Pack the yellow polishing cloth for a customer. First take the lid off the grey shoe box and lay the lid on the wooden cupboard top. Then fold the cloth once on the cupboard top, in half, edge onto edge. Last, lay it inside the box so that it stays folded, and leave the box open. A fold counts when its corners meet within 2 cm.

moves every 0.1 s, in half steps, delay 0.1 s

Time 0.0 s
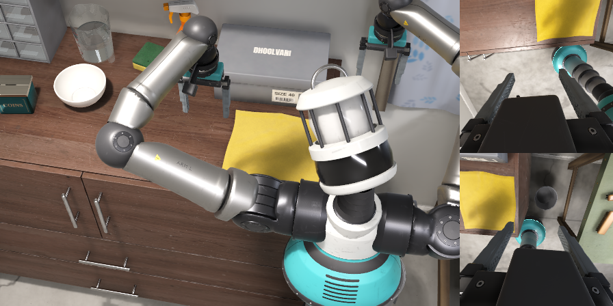C553 R578796517500600500598500482080e619746464 L479787486499600500598501481080e442745432

hold
R500506500 L500506500
R500518500e500518500 L500518500e500518500
R500536500e500536500 L500534500e500536500
R500548500e500546500 L500548500e500546500
R500552500e502548502 L500554500e498550500
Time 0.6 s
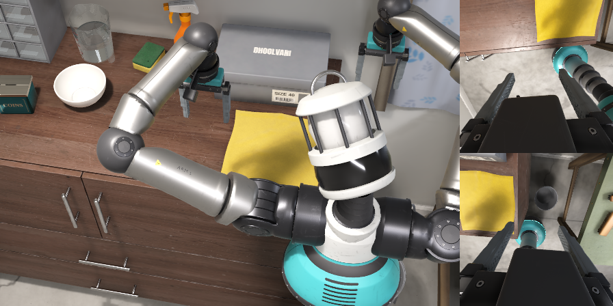C553 R578803517500600500598500482080e619753464 L479794486499600500598501481080e441752432

R500550500e502546500 L500550500e498548500
R500544500e500544500 L500544500e500544500
R500534500e498540500 L500536500e502538500
R500522500e496530499 L500522500e504528499
hold
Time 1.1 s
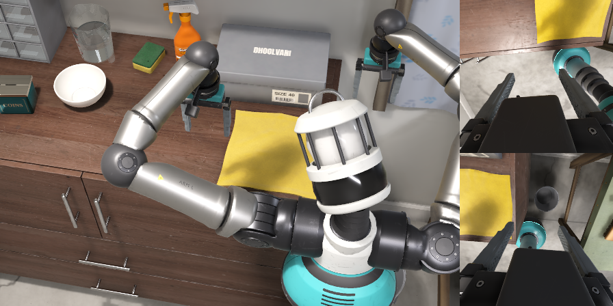C553 R578813517500600500598500482080e619764464 L479805486499600500598501481080e442763432

hold
hold
hold
hold
hold
L499502506502498498500
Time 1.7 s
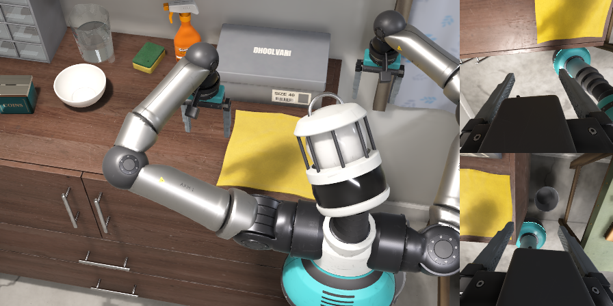C553 R578813517500600500598500482080e619764464 L479805486499600500598501481080e442763432

L494504519507496493500e494510497
L488508532513494488500e489520493
L484510547518494483500e485530492
L478512559521492479500e483538492
L473514572525490476500e483542496
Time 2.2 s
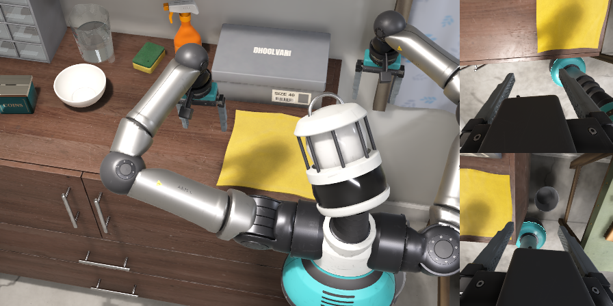C553 R578813517500600500598500482080e619764464 L477806492507599508599494484080e440767431

L467518583529488478500e484548502
L464522594532488480500e485556506
L461526600534488481500e488558514
L462530606536490483500e490562517
L464532608537492487500e495558525
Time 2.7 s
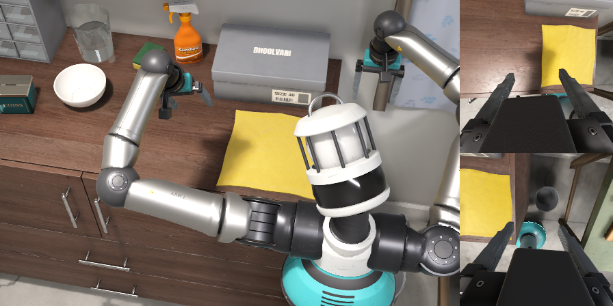C553 R578813517500600500598500482080e619764464 L468811515525590535597477490080e436780432

L468532609533492494500e500552532
L474532608532494498500
L482528605533498504500e510542541
Re502498498 L489526598531500508500e513532541
L498518591530500510500e513522541
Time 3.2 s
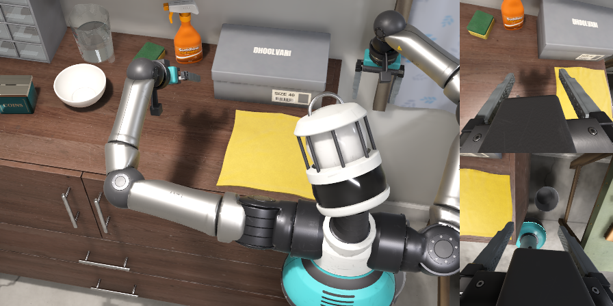C553 R578813517500600500598500482080e619764464 L459820546528572564596475486080e437797444

L503508584528500514500e516516542
L506504572522502515500e515508538
L506500558520502513500e514504532
L506496546516502512500e511502525
L506496531511502511500
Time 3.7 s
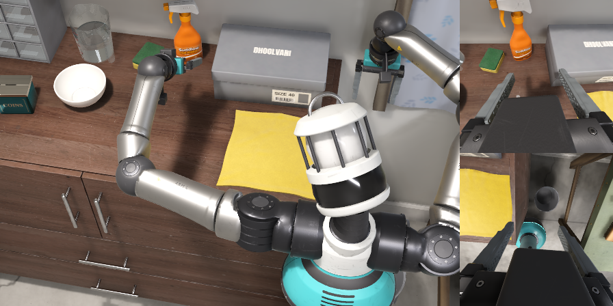C553 R578813517500600500598500482080e619764464 L460822565522560577598489481080e441799454

L503496520
L503498508504500501500
L500498502
hold
hold
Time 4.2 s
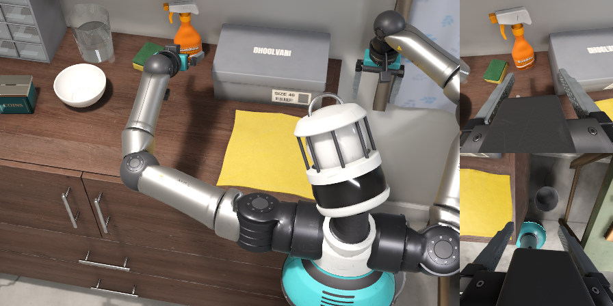C553 R578813517500600500598500482080e619764464 L461822569520557580598494480080e442799455

R499502504500502502500 L500502500
R497506510501506506489 L500502502500500500489
R495514523504516516500 L503504504
R493520537507524523476 L505506505500500500479
R490526550508532533500 L505508507
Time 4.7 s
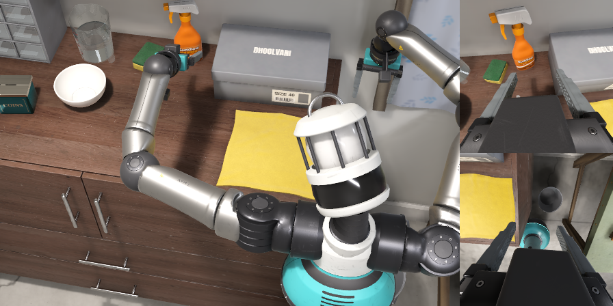C553 R578815520495600501597506476070e620766464 L461822569520557580598494480069e442800455

R488532560511540539479 L506510511500502500480
R489534566512544541500 L508512511
R489532568512542541480 L508510511500500500480
R487532566512542543500 L505512509
R490530564512544543480 L506512511500500500479
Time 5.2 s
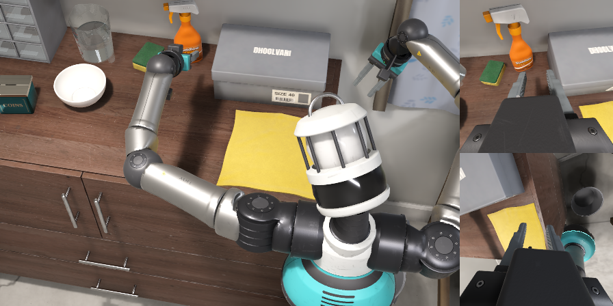C553 R574823536464592517575539447031e626776465 L462825572521557580598494479031e444801458

R490528560514542543500 L508510511
R490528558513542541483 L505510509500500500484
R491528554511540539500 L505512509
R491528554511536535500 L508514513
R486544562510532533500 L513518519500500502500
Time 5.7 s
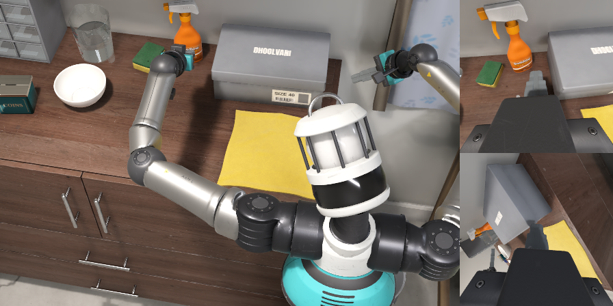C553 R571831553444569546525567431000e634792464 L464828575521557580598494479000e446803461

R483560569510530529500 L515524524
R482560559507526525500 L515526524
R485546542507520519500 L513520520
R490530528504514514500 L508512513
R494518517503510508500 L505508509
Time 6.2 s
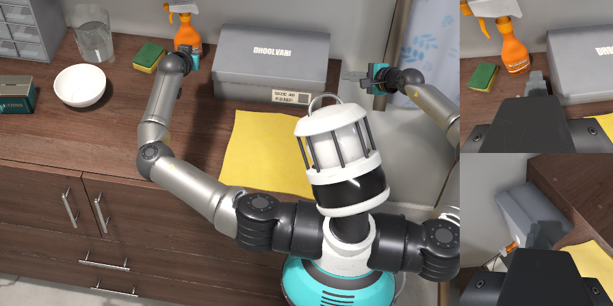C553 R567844567442552563493574433000e627805467 L468834580520557580598494479000e450805466

R495510507
hold
hold
hold
R495504509508500499500 L507508509
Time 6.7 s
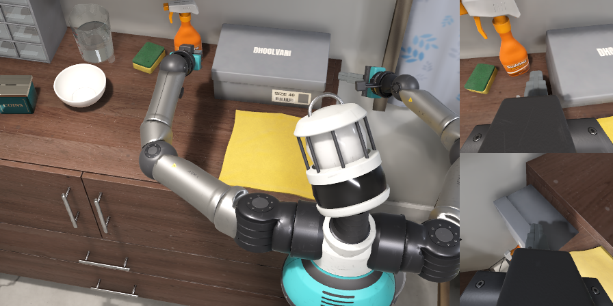C553 R566846569443550566489574434000e626806467 L468834581520557580598494479000e451805467

R489512520516502498500 L517516520500502500500
R482520529524502497500 L524526529
R478520533530502496500 L527528533500504500500
R480520529530504496500 L526526531
R481516523526504497500 L526522527500502498500
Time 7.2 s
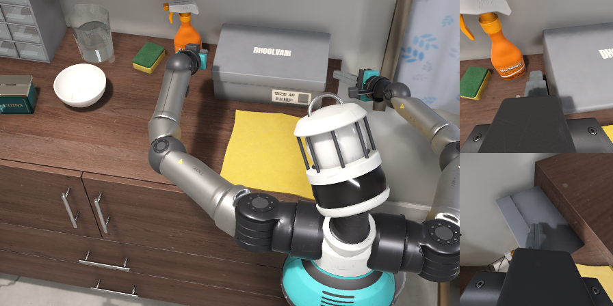C553 R562850575445538575490586449000e619816468 L473840588522557579597494477000e459808474

R480512517516502498500 L524514515
R480508513508500499500 L523508507
R477504507 L522504501
R478504503500500500515 L522502497
R476498501 L524502497500502500500
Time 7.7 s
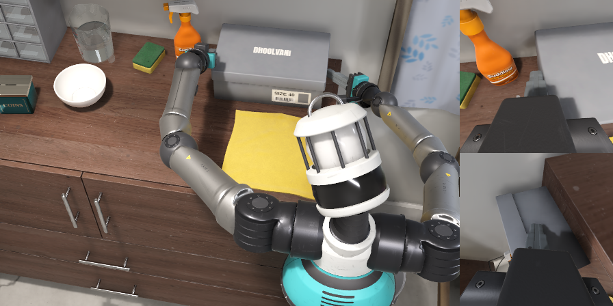C553 R558852579447530580490591459000e613822468 L478843591522557579597494477000e462809476

R475492497500498502529
hold
R473492496498494502526
R473490496
R473488496501496504500
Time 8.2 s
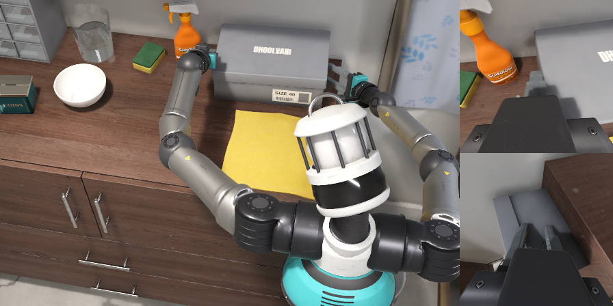C553 R559853580449531580490591459035e612820469 L478843590521557579597495478000e461809476

R473488494
hold
hold
hold
R483492492489496508500 L516504502
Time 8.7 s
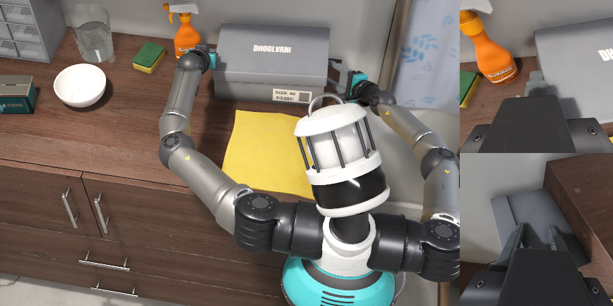C553 R559852580449531580491591459043e613819469 L478843590521557579597495478000e461809476

R495488491481494507496 L510504503
R507484491479490497500 L502502502
R515488492483484482491 L494500503
R515488494497476462500 L488500502
R509488495511470448492
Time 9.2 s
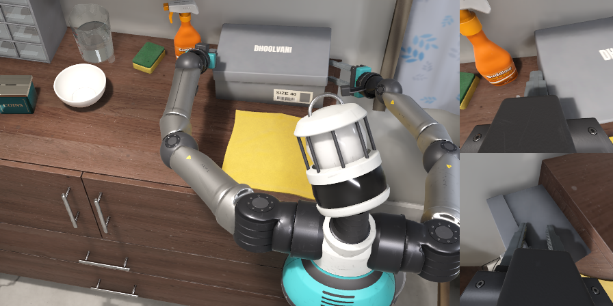C553 R560850578446544572498585447032e613813471 L478843591523557579597494476000e462810476

R506488497518466441500
R504488497520464441493 L498500500
R502488498520464441500
R504486499520464441493
R504486499518466441500
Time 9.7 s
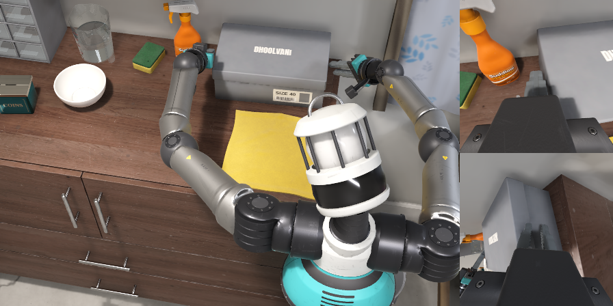C553 R562847577452560565556577469017e609805473 L477843591523557579597494476000e462810476

R506488499519468445500
R504490499518470451500
R504490501515474458491
R500492500511480464500
R498494500508486473500
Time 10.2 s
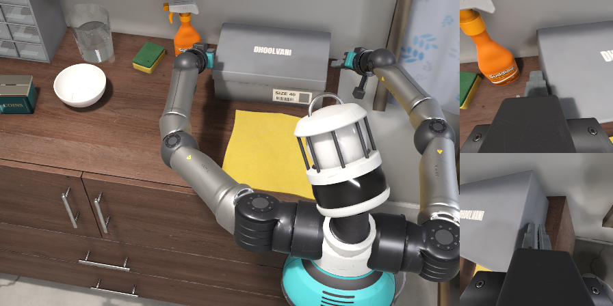C553 R563843577465569564590544502000e606799475 L477843591523557579597494476000e462810476

R490498501504490483500 L506500499
R482496504503496492500 L514500498e498496498
R474498503 L518500498e496490499
R474498503 L518498498e498496498
R476500501 L518500498e500502498
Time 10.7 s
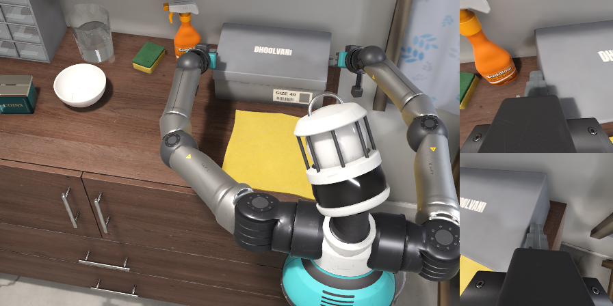C553 R561842578471571565595529510000e600796475 L478843590522557579597494477000e461808476

hold
hold
hold
R477488497 L520490499
R477476497 L520476499
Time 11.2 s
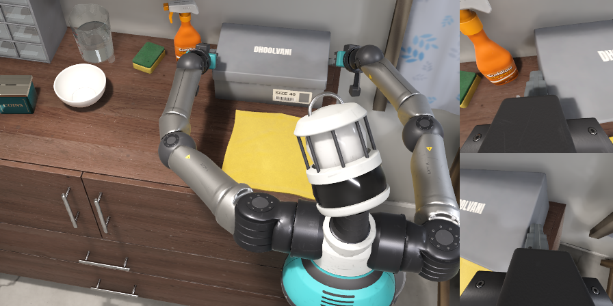C553 R560842578473571565595528509000e599796475 L478843590521557579597495478000e461809476

R477458497 L518458502
R479446497 L520448501
R479444497 L520446501
R479452497 L520454499
R477470497 L518472500
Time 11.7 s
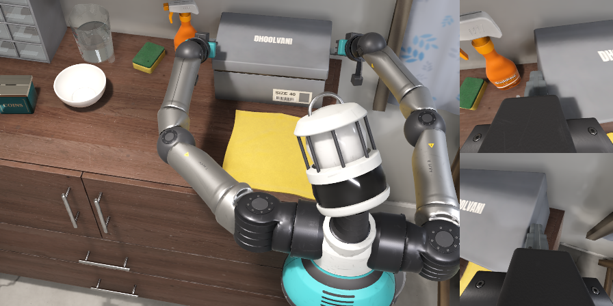C553 R560830578473571565596528509000e599790475 L478830590521557579597495478000e460804476

hold
hold
hold
L520498501
Le508514503
Le513524506
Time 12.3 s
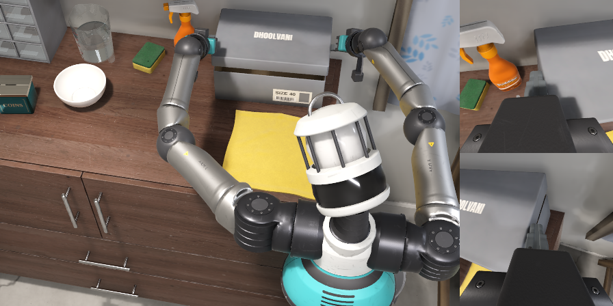C553 R560828578473571565596528509000e598789475 L478829590521557579597495478000e461804476

Le515528506
L520502501e517528506
L522502501e519528508
Le519526508
Le521526507
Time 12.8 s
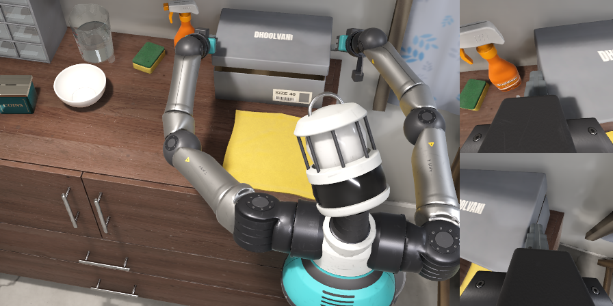C553 R561828578473571565596528509000e598789475 L478829590521557579597495478000e463809477

Le526528511
Le525528507
L522502499e525526509
R473498494 L520502497e525526507
R463496479 L508502483e503526492
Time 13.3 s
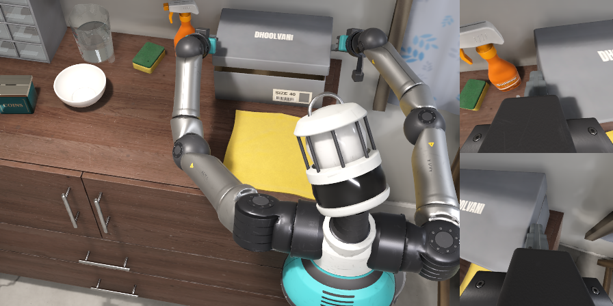C553 R561828578473571565596528509000e599789475 L478829590521557579597495478000e469817479

R450496458501494506500e541476492 L495502462e474526471
R433494434501492508500 L477500436499502496500e449530450
R422496418499492510500 L467502420
R417496406499490510500 L460504411
R414496402499490510500 L457502407
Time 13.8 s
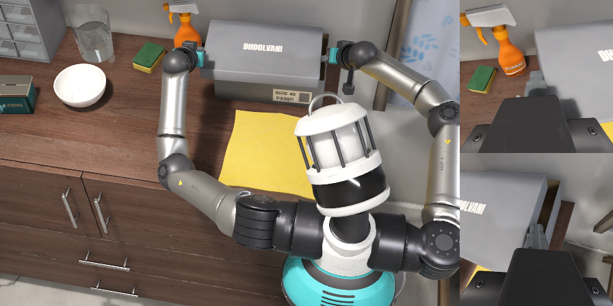C553 R550828562471570565595530511000e612780472 L467828573520557579598495479000e456823465

R414496402501490510500 L455502405499502496500
R413496405501490510500 L455502407e445502408
R409502407499488510500 L452508410e462512414
R401510410500488512500 L446514414e482528424
R394520419500488512500 L437526422
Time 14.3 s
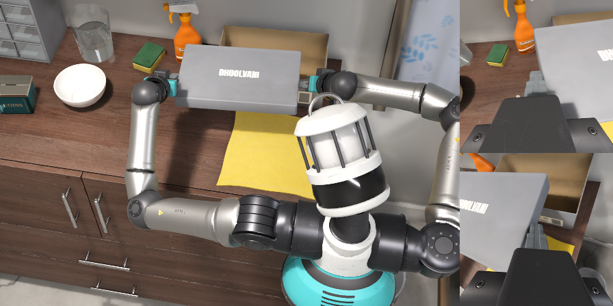C553 R533829539465568564593534515000e613774470 L451829549520557580598495479000e443825442

R388528430500486512500 L430536431497500496500
R381538443500486512500 L424546444
R381546457499486510500 L424554458500500498500
R380552466499486510500 L425560466
R381556471500486512500 L424562472500500498500
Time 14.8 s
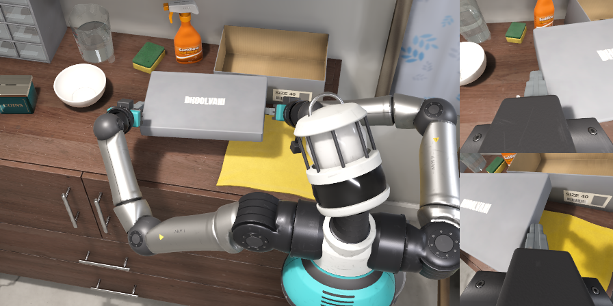C553 R509840527458566562590537521000e598782474 L427840535519557580598495481000e444832432

R384558475500486512500 L429564479
R392558478500486512500 L438564486
R401558481500488512500 L447564493
R409558486499490510500 L455566498
R422550488499490508500 L468556500
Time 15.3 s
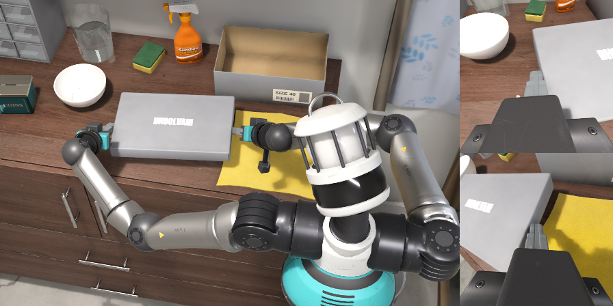C553 R489856525453564560588541525000e580797474 L406856532518557581598495482000e444830437

R438536488 L486544502
R454524488 L502534502
R464520487 L512532502
R470514484 L516524502
L518514502497504496500
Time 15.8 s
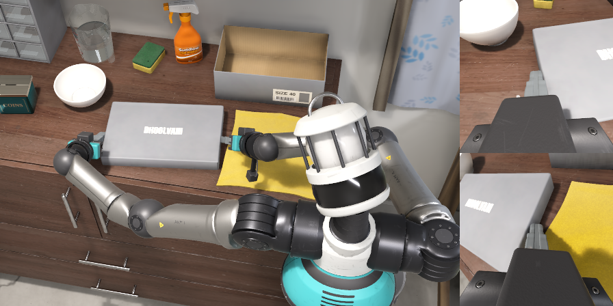C553 R484864525452564560587541526000e575803473 L401863532517557581598496483000e444827442

R472498486
hold
hold
R484492486 L506508503502500500500
R500488484 L491504509503492504500
R516480486497498506500 L489484506503496506500
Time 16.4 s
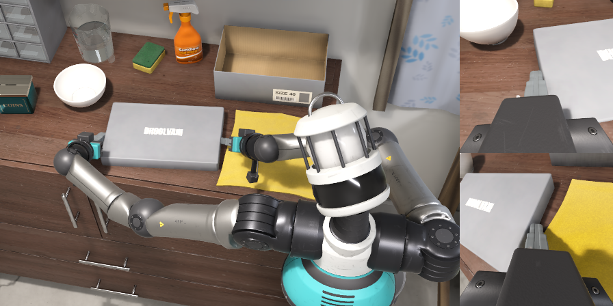C553 R484863524450563559586542527000e577803473 L401863533515557581599497484000e445828442

R529476492493506507500 L494454499503506508500
R541464490480518513500e544472510 L522432495502522514500
R550456485466532517500e547464508 L561434500499542524500e490484485
R558452478456542520500e551466505 L596452507498554533500e495486491
R563452473454546520510 L617470515497558535510
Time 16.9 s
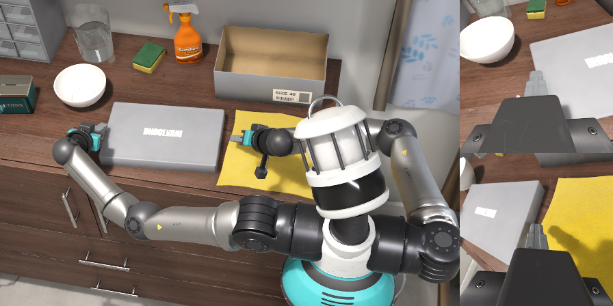C553 R494854521453569555584554504000e589795475 L408850533523559578593511464000e442825439

R568468467454548518509 L629496513493556535509
R570478462454550518514 L629498513491556536511
R569488457454552516500 L626500495487554536500
R568498453453552514514 L622500478485552536510
R566504447455552512500 L617506452481548537500
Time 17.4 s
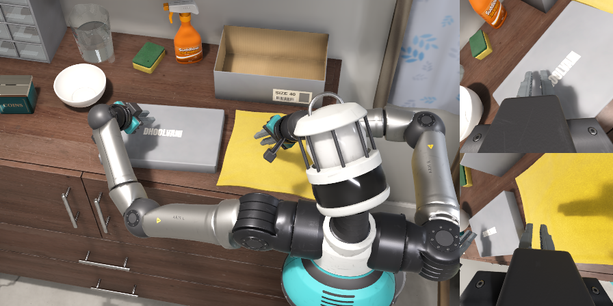C553 R512847511463583542562556445018e603793475 L442849535534575556556531423018e442823440

R563510445457554510507 L606508433479546537507
R561512441457554508500 L598510414476544535500
R559514440456554506500 L588510404474542536500
R555514440460552503500 L580508405472538534500
R549514445462550503500 L573508412472534532500e486438516
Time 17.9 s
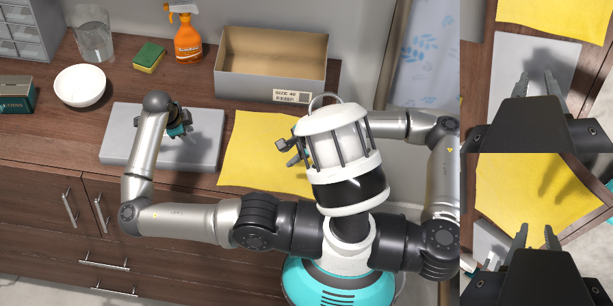C553 R529850496473593523521529406029e614796473 L469851514521594525509524403028e439816438

R540514452468544502500e529504490 L562508423475528527500e489432522
R533512459474536499500 L552508435481522521500e499462524
R526508466480528499500 L540504448484518514500
R521506475484522498500 L533502461485514510500
R514504484488514500500 L523502475491510507500e513514524
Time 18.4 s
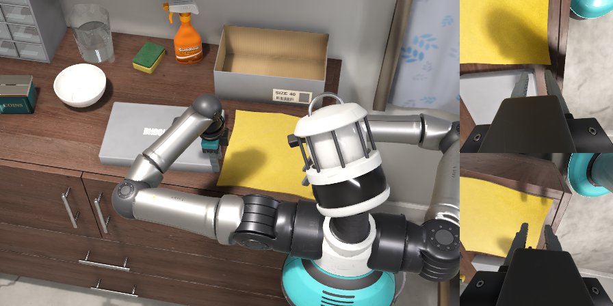C553 R539853485477597508486505401029e620797471 L483853496504600504484504401028e439811445

R509504491494508499500 L512502484495504505500e506500513
R503502494496504501500 L505500491496502503500e503496508
R502500498 L504500497
R500500500500500500500 L502500502500500500500
hold
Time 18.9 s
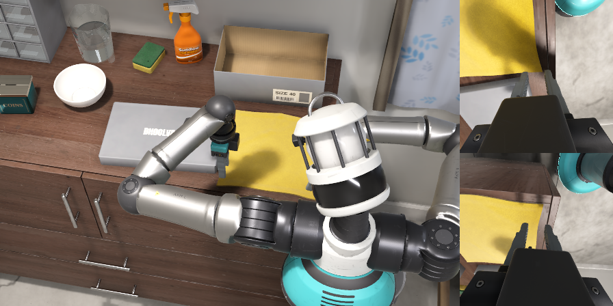C553 R540853483478597504481500402029e621798470 L486854493500600500480500402028e440811447

hold
R502516502 L498516498
R506542499500500498500 L496544497
R506558499 L496558497
R506556499500500498500 L496556497
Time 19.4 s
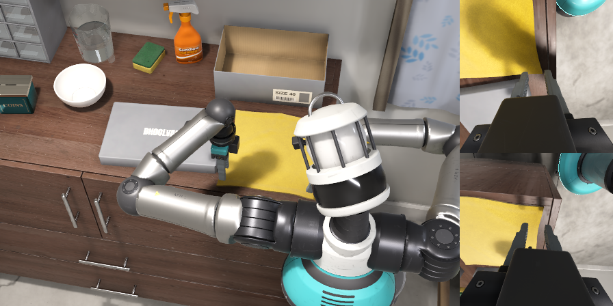C553 R541859482479598504481500402029e621802470 L486860493500600500481500402028e439811445

R504540499 L498540498
R502520500 L498520500
R500508500 L500508500
R498506500 L500506500
R498506500 L500506500
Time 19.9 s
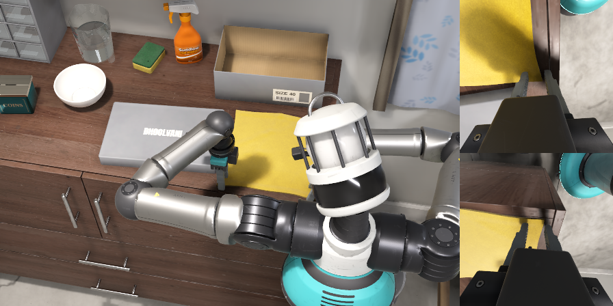C553 R542867483479598504481500402029e621805470 L485867493500600500481500402028e439811444

R498506500 L500506500
hold
L500504500
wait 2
L500504500500500500500
R500504500
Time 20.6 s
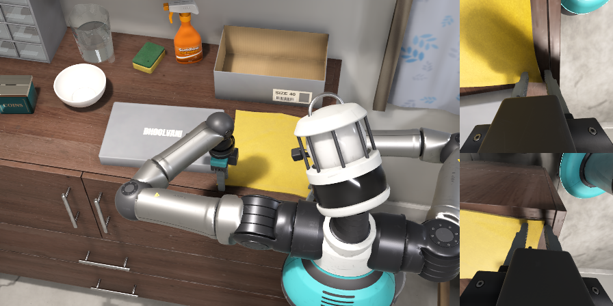C553 R541867483479598504481500402029e621805470 L485868493500600500481500402028e439811444

hold
R498506500 L500506500
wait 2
R500504500500500500493 L500506500498500500494
R500504502 L500504502
R501506504498500500490 L503506504498500500490
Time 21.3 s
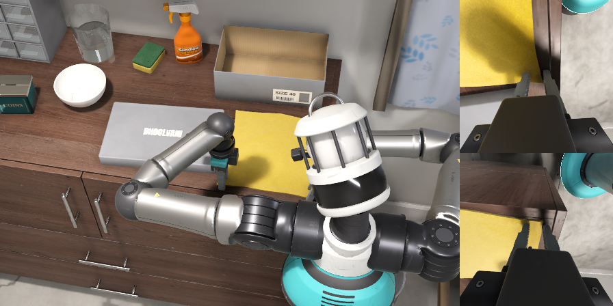C553 R541867483479598505480501402022e621805470 L485868493500600501481501402022e439812444

R501504506 L503506506
R503504506498500500493 L501504506498500500492
R503506508500500500493 L503504508500500500493
R503506508 L501506506
L501506504500500500495
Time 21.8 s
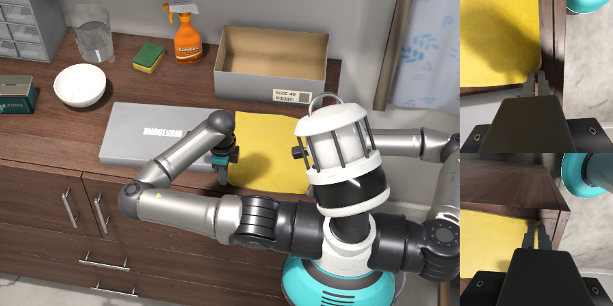C553 R541867484479598505481501402006e621805470 L486868495500600501481501402005e440814445

hold
R500506502498500498490
hold
hold
hold
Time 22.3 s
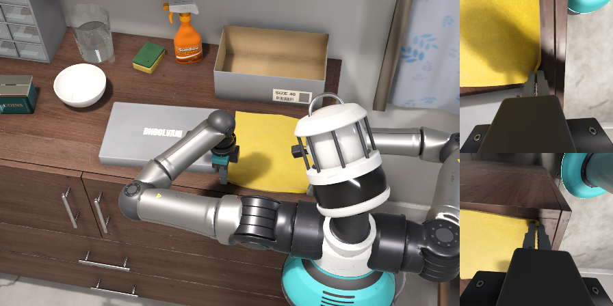C553 R541867485479598504481500402004e621805470 L486868495500600501481501402003e440814445

hold
R503478506500500500500 L501476506
R504448514502500502500 L504448514
R506426527 L506426527e513492535
R507418539503500504500 L509418539502502500500e519484548
R512420561503500506500 L512420561e528484561
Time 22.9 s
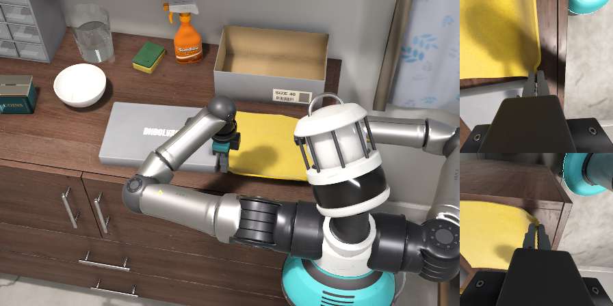C553 R542853490478597506481501402004e622798470 L487854500500600501480501402003e443813452

R517430579505502507500 L517430579504500499500e540484571
R521454594507502509500 L521452594506500499500e546480573
R522478602510502511500 L522476602508500499500e547476566
R522508602510502511500 L522504602508500499500e546478556
R519532594509502509500 L519528596508500501500e544494545
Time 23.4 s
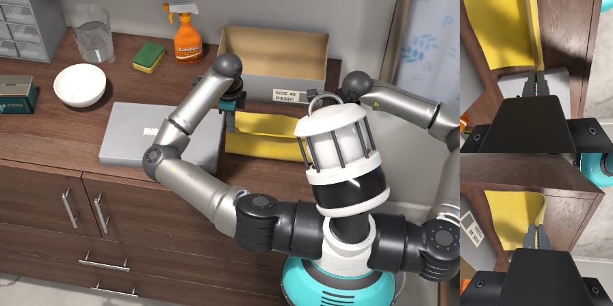C553 R547843512470595511479504402004e622795470 L491843522502600504480504402003e452809468

R517550579507502507500 L515548583508500501500e539506533
R512558563507500507500 L513558567e533518522
R510556545 L508556545506500499500
R506552529504500501500 L506552529
R502546518502502502500 L503546520
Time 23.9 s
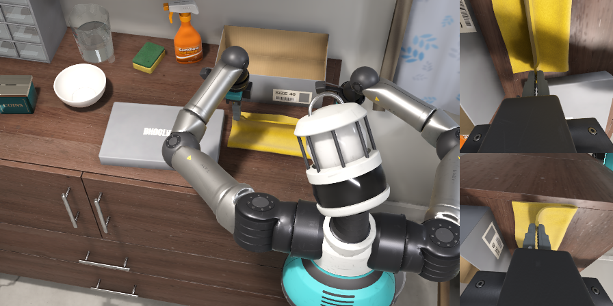C553 R550857530464592515478508403004e618804471 L495857540502600508480508402003e464811477

R501538510 L502538512
R503522506 L501524504
R500508502502500500500
R500500500
L500500500
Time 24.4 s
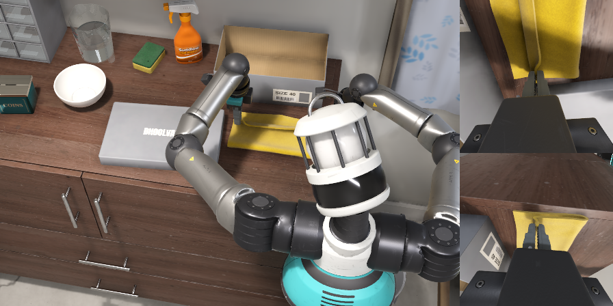C553 R550863532464592516478508403004e617807471 L495863542502600509480509402003e465813477

R500500500500500500512 L500500500500500500513
R500498500
R500498500500500500521 L500498500500500500524
R500494500 L500494500
R500492500500500500515 L500492500500500500516
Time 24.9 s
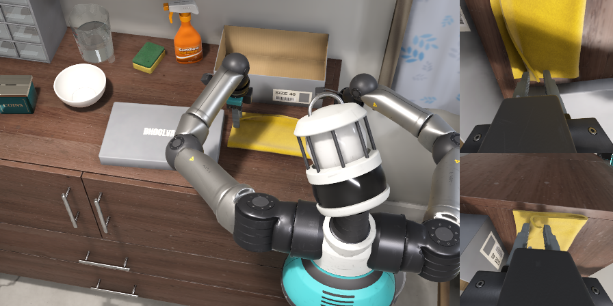C553 R551862532464592516478508403031e617807471 L495862542502600508480509402030e465813477

R500484500 L500484500
R500474500 L500472500
R499452496502498500500 L500452498502498500500
R499438492503494496500 L499440494502494498500
R501456492512478484500 L499456496503478490500
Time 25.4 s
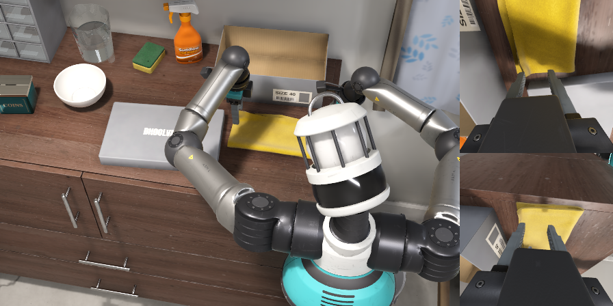C553 R551852531465592517479510403040e618801471 L495852541502600510482510402040e464809478

R501484496521458475500 L502482498503458479500
R504498497530444466500 L502498498504444473500
R503498496535438459503 L504500497506436471500
R503500496537434457500 L504500497508434471500
R503502496535434457500 L502502498508432471503
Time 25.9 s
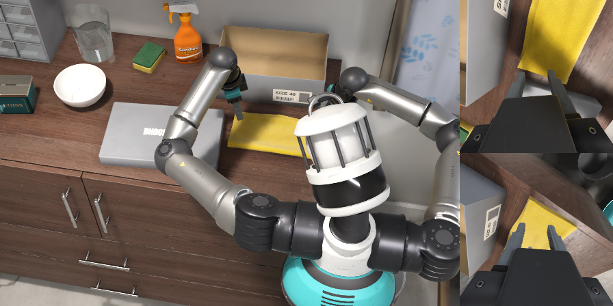C553 R551850530481594528528532410043e617796472 L496850540516597518529513405040e459811473

R503502496535434459500 L500502498508432469500
R501500494537434459500 L497502496508434469500e460498455
R499500494535436459500 L497502496506436471500
R497500496531442464500 L497502496506440473500
R497502496528448468500 L498502498507446475500
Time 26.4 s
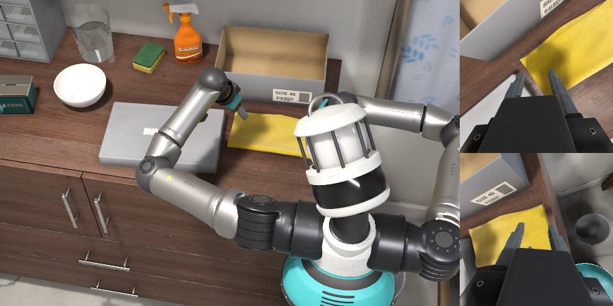C553 R552850528492586551584533457043e619791471 L495850540524589538580504440043e448812462

R497500494524454471500 L498502498505454479500
R497500496521462475500 L498502498504462481500
R498500498516470482500 L496502501502468486500
R500500498512480486500 L498500500503478490500
R500500498509486491500 L500500498501486494500
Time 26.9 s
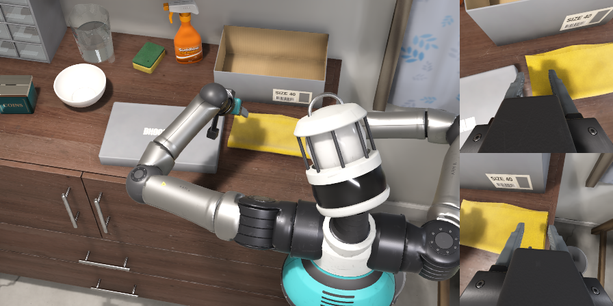C553 R551851527489575565599516498043e621789470 L495851539522583551596490474043e443811454

R500500498503492496500 L498500498501490496500
R500500500502494498500
R500500500502496498500 L500502500500496498500
R500500500502496498500 L500502500500496498500
R500500500
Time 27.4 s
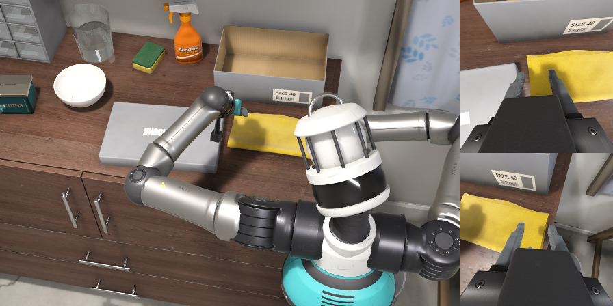C553 R551850527488574566599513505043e622788470 L495851539521582553597488480043e443811453

hold
hold
R500512500 L500510500
R498530500 L500528498
R498546500 L501546496
R498554498 L503556496
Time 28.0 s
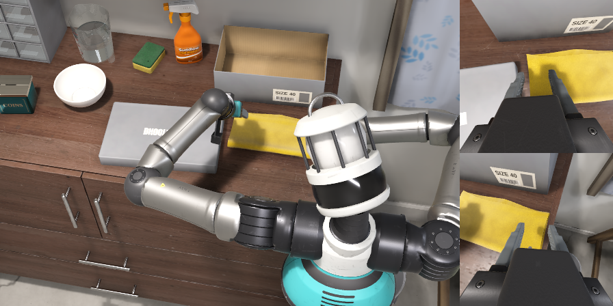C553 R551855527488574566599512505043e621792470 L495855539521582553597488480043e443812453

R499546492 L503554496
R500530486 L502544498
R502514488 L502530498
R501508494500502498500 L502516500
R500504502 L502508502
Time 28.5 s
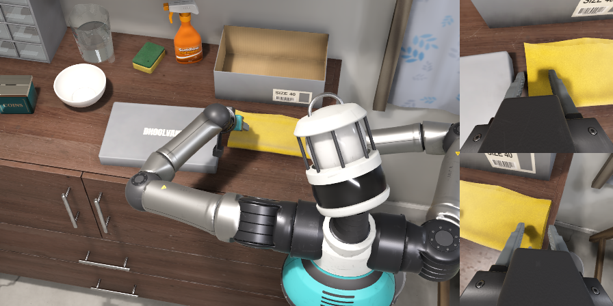C553 R551863525488574566599512505043e621797471 L495866538521582553597488481043e443815452

R499504504500500500500
R501504504
L500502502
R500502502
hold
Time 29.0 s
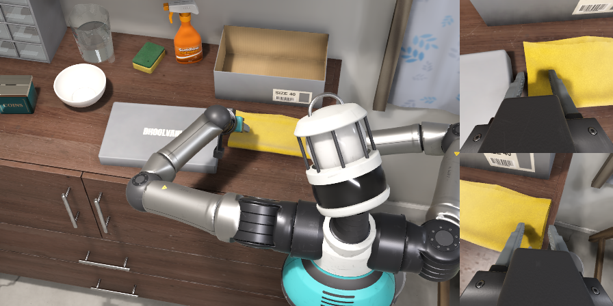C553 R551864526488574566599512504043e620797471 L495866538521582553597487481043e444815452

hold
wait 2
R498502502 L501504504
R499504504
hold
R501504504
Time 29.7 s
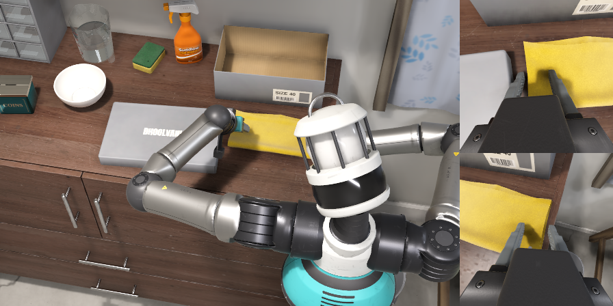C553 R551865526488574566599512504043e620798471 L495866538521582553597488481043e444816452

hold
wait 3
R498502502
R499504504
R499504504
R500504502 L501506504
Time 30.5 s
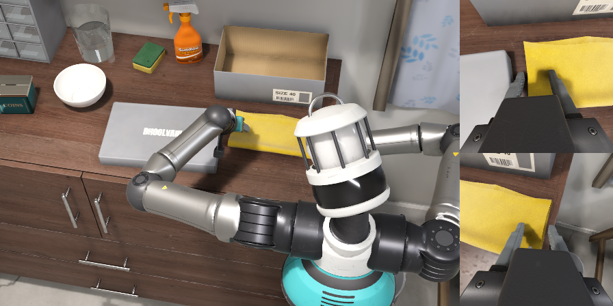C553 R551865527488574566599512504043e620798471 L495866538521582553597488481043e444816452

R500502502
hold
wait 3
R500502502
R499504504 L500504502
R499506504
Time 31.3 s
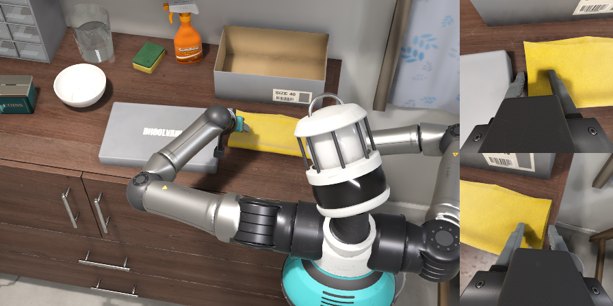C553 R551866527488574566599512504043e620798471 L495866538521582553597488481043e444816452

hold
hold
R500500502
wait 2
R496502501500500500491 L504506501500500500491
R492502501500500500482 L510506501500500500482
R488502502 L514506500
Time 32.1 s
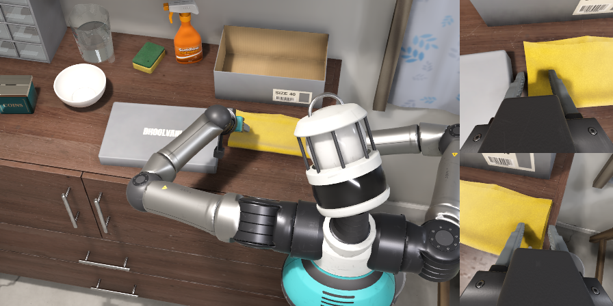C553 R550866527488574567599512505036e619799471 L496866538520582553597488481037e444816452

R490502499500500500490 L512504498498502500490
R490502499500500500490 L510504499498500502490
R490502499500500498490 L510506499500500500490
R490502499500500498492 L508506497500500500492
R490502499500500500494 L510506497498500500493
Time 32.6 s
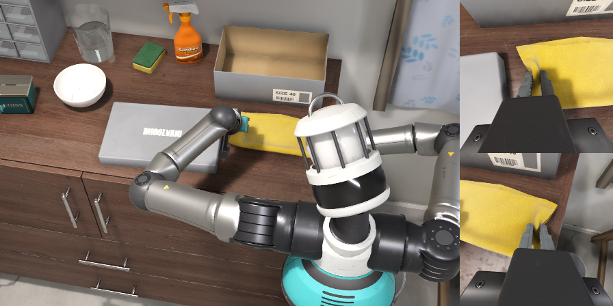C553 R547866527488573567599512504009e616799472 L499866538521582553597487480010e445817453

R494502501 L506506499498500502500
hold
L502506498
hold
hold
R492478503 L508480497
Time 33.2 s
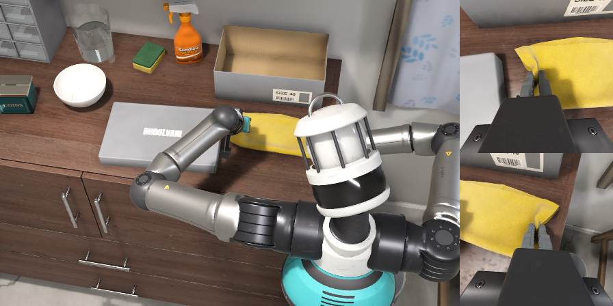C553 R546866527488573567599512504007e616799472 L500866538521582553597488481008e445818454

R487450506502500500500 L515452494
R483428510506498497500 L518428498502498502500
R481420513506498497500 L516416500
R484410518506498499500 L513408508500498502500
R489400524508498499500 L510400515500498502500
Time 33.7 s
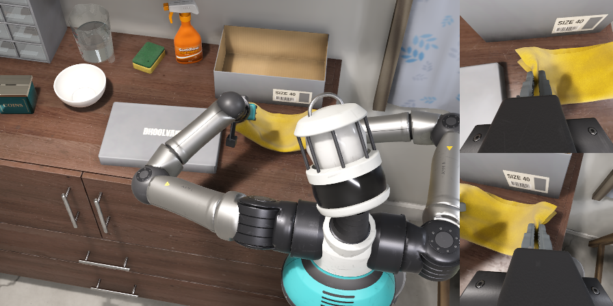C553 R542848530488571569599511506007e613789473 L504848538519582554598490482008e447815459

R494396527510496497500 L507396521501498504500
R492398531510496497500 L502398530
R492406545510496497500 L500406544501498504500
R490416562510496497500 L496420561501498506500
R489438580512494496500 L493444582503498506500
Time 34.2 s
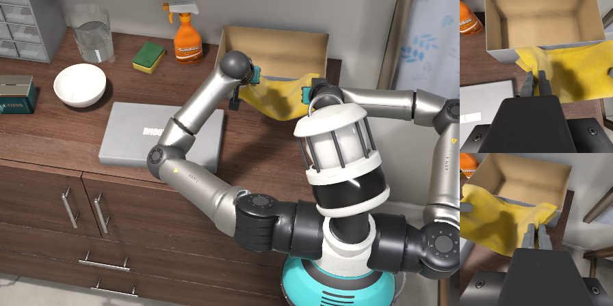C553 R540824539488566574599507509007e612778471 L504824546516582555598492483008e455810470

R488460594514494496500 L487468597503496506500
R489482600514494496500 L483490603503496506500
R489494600514494496500 L484502605503496506500
R491504596514494496500 L481510601503496506500
R492512590514496496500 L480516595505498505500
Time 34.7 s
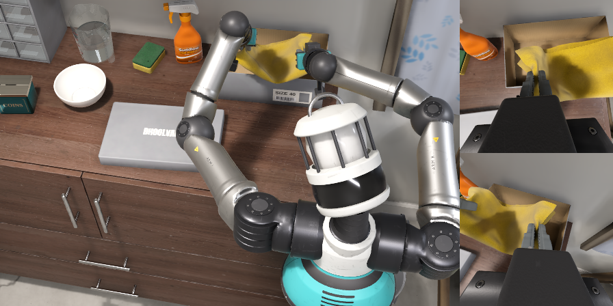C553 R536816567486557581599503516007e597781474 L500819575511583555599497486008e475801486

R494524573512496496500 L482530579505498505500
R495536555510496497500 L484548563505496505500
R499544536 L487562542
R501548522 L491570525
R502552512 L491576511
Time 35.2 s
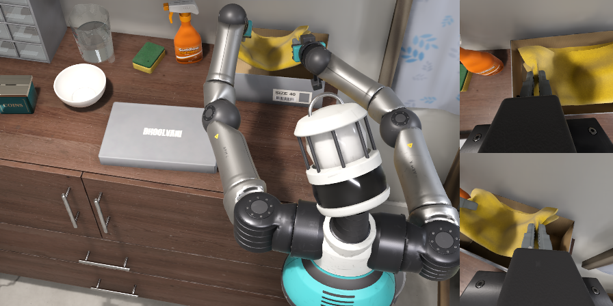C553 R535824580485552584598500518007e585789475 L497830589508582557599500487008e486798490

R503554504 L495576505
R504556499 L494574501
R504554499 L496574501
R504554499 L496572501
R502552498 L498568500
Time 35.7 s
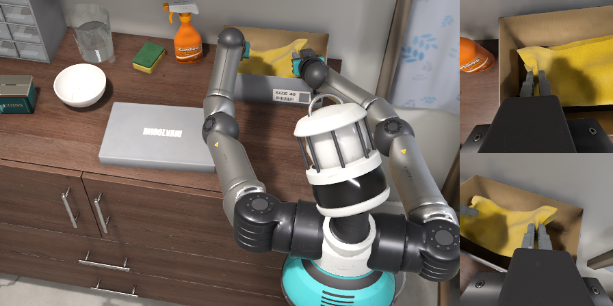C553 R536840581485552584598500518007e583799475 L496852590507582557599500487008e486810489

R502540498 L498552498
R502524500 L498534498
R502512500 L498516500
hold
L500500500
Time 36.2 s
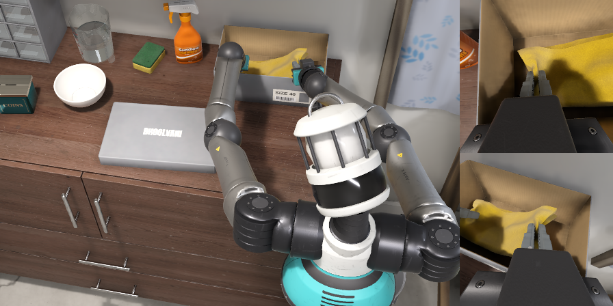C553 R537846581485552584598500518007e582803474 L495860589507582557599500488008e487813488

hold
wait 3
L498500500500500500508
R502500500 L498498500500500500522
R504500499 L500496502
R504500499500500500510 L502494500500500500508
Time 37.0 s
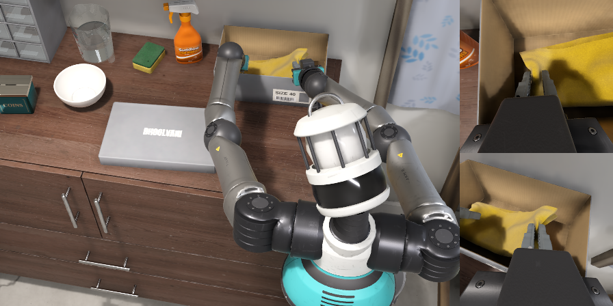C553 R537846581485552584598500518007e583803474 L495860589507582557599500488028e487813488

R502498500 L502486500
R502498500500500500524 L498476498e490486501
R502496500 L499450492e478482499
R500492500500500500507 L498428484e469482494
R500486500 L499412478e465476493
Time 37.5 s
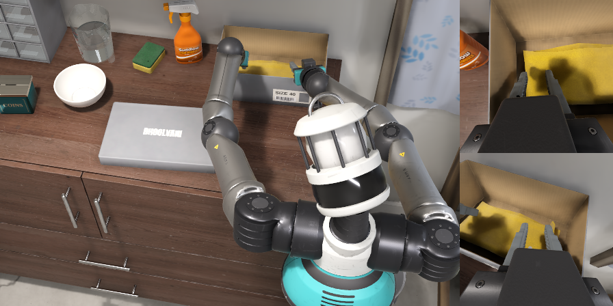C553 R538846581485552584598500518031e584802475 L495854589507582557599500487032e484811488

R499476496 L500410470498500500500
R497454480 L504412455494500501500
R495434462 L508420440488502502500
R506430439492498499500 L514430423482502502500
R522440420483496496500 L519444413478500503500
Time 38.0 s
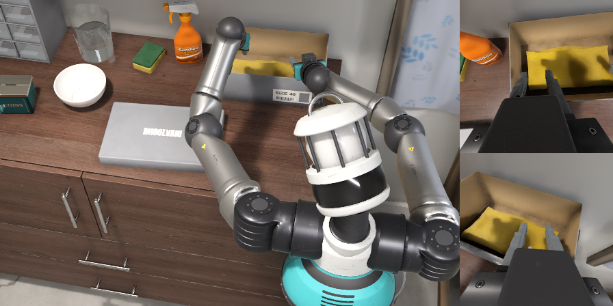C553 R537834575485552584598500518032e595791475 L496829577506585553599501487032e474803485

R536450408475496495500 L521454414476500501500
R540460404471496496500 L518464423478500501500
R538466410473496494500 L513476444484500502500
R534472421477496495500 L507486465490500501500
R525482444481498496500 L504492483
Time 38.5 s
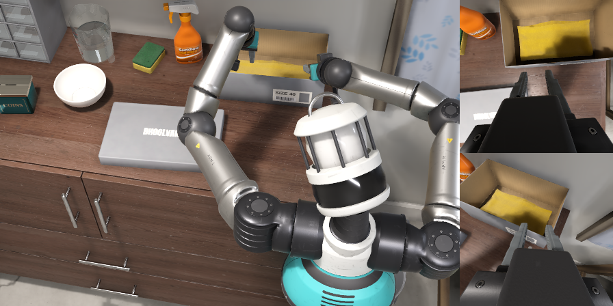C553 R547822551485569571598499521032e613776470 L500819557504592538599501487032e472800484

R518490465488500498500
R506496483494500499500
hold
hold
hold
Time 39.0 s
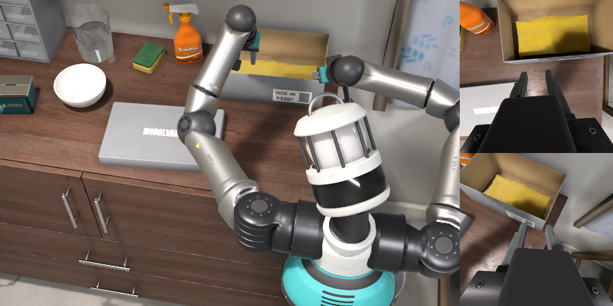C553 R550820545486574566598500522032e616773469 L501818556505593537599500487032e472799484

hold
hold
hold
hold
hold
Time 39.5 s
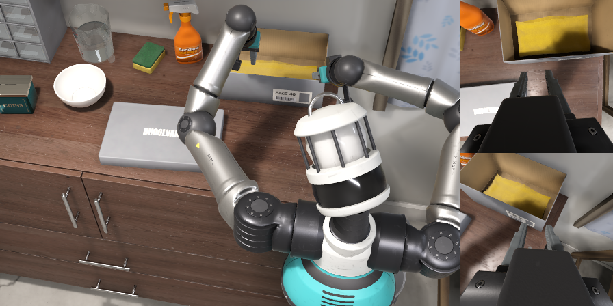C553 R550820545486574566598500522032e616774469 L501818556505593537599500487032e472799484

hold
hold
hold
hold
hold
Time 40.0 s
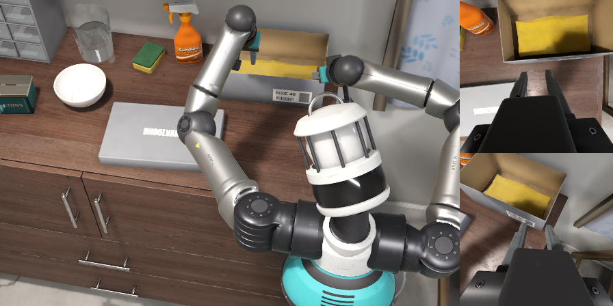C553 R550820545486574566598500522032e616774469 L501818556505593537599500487032e472799484

done
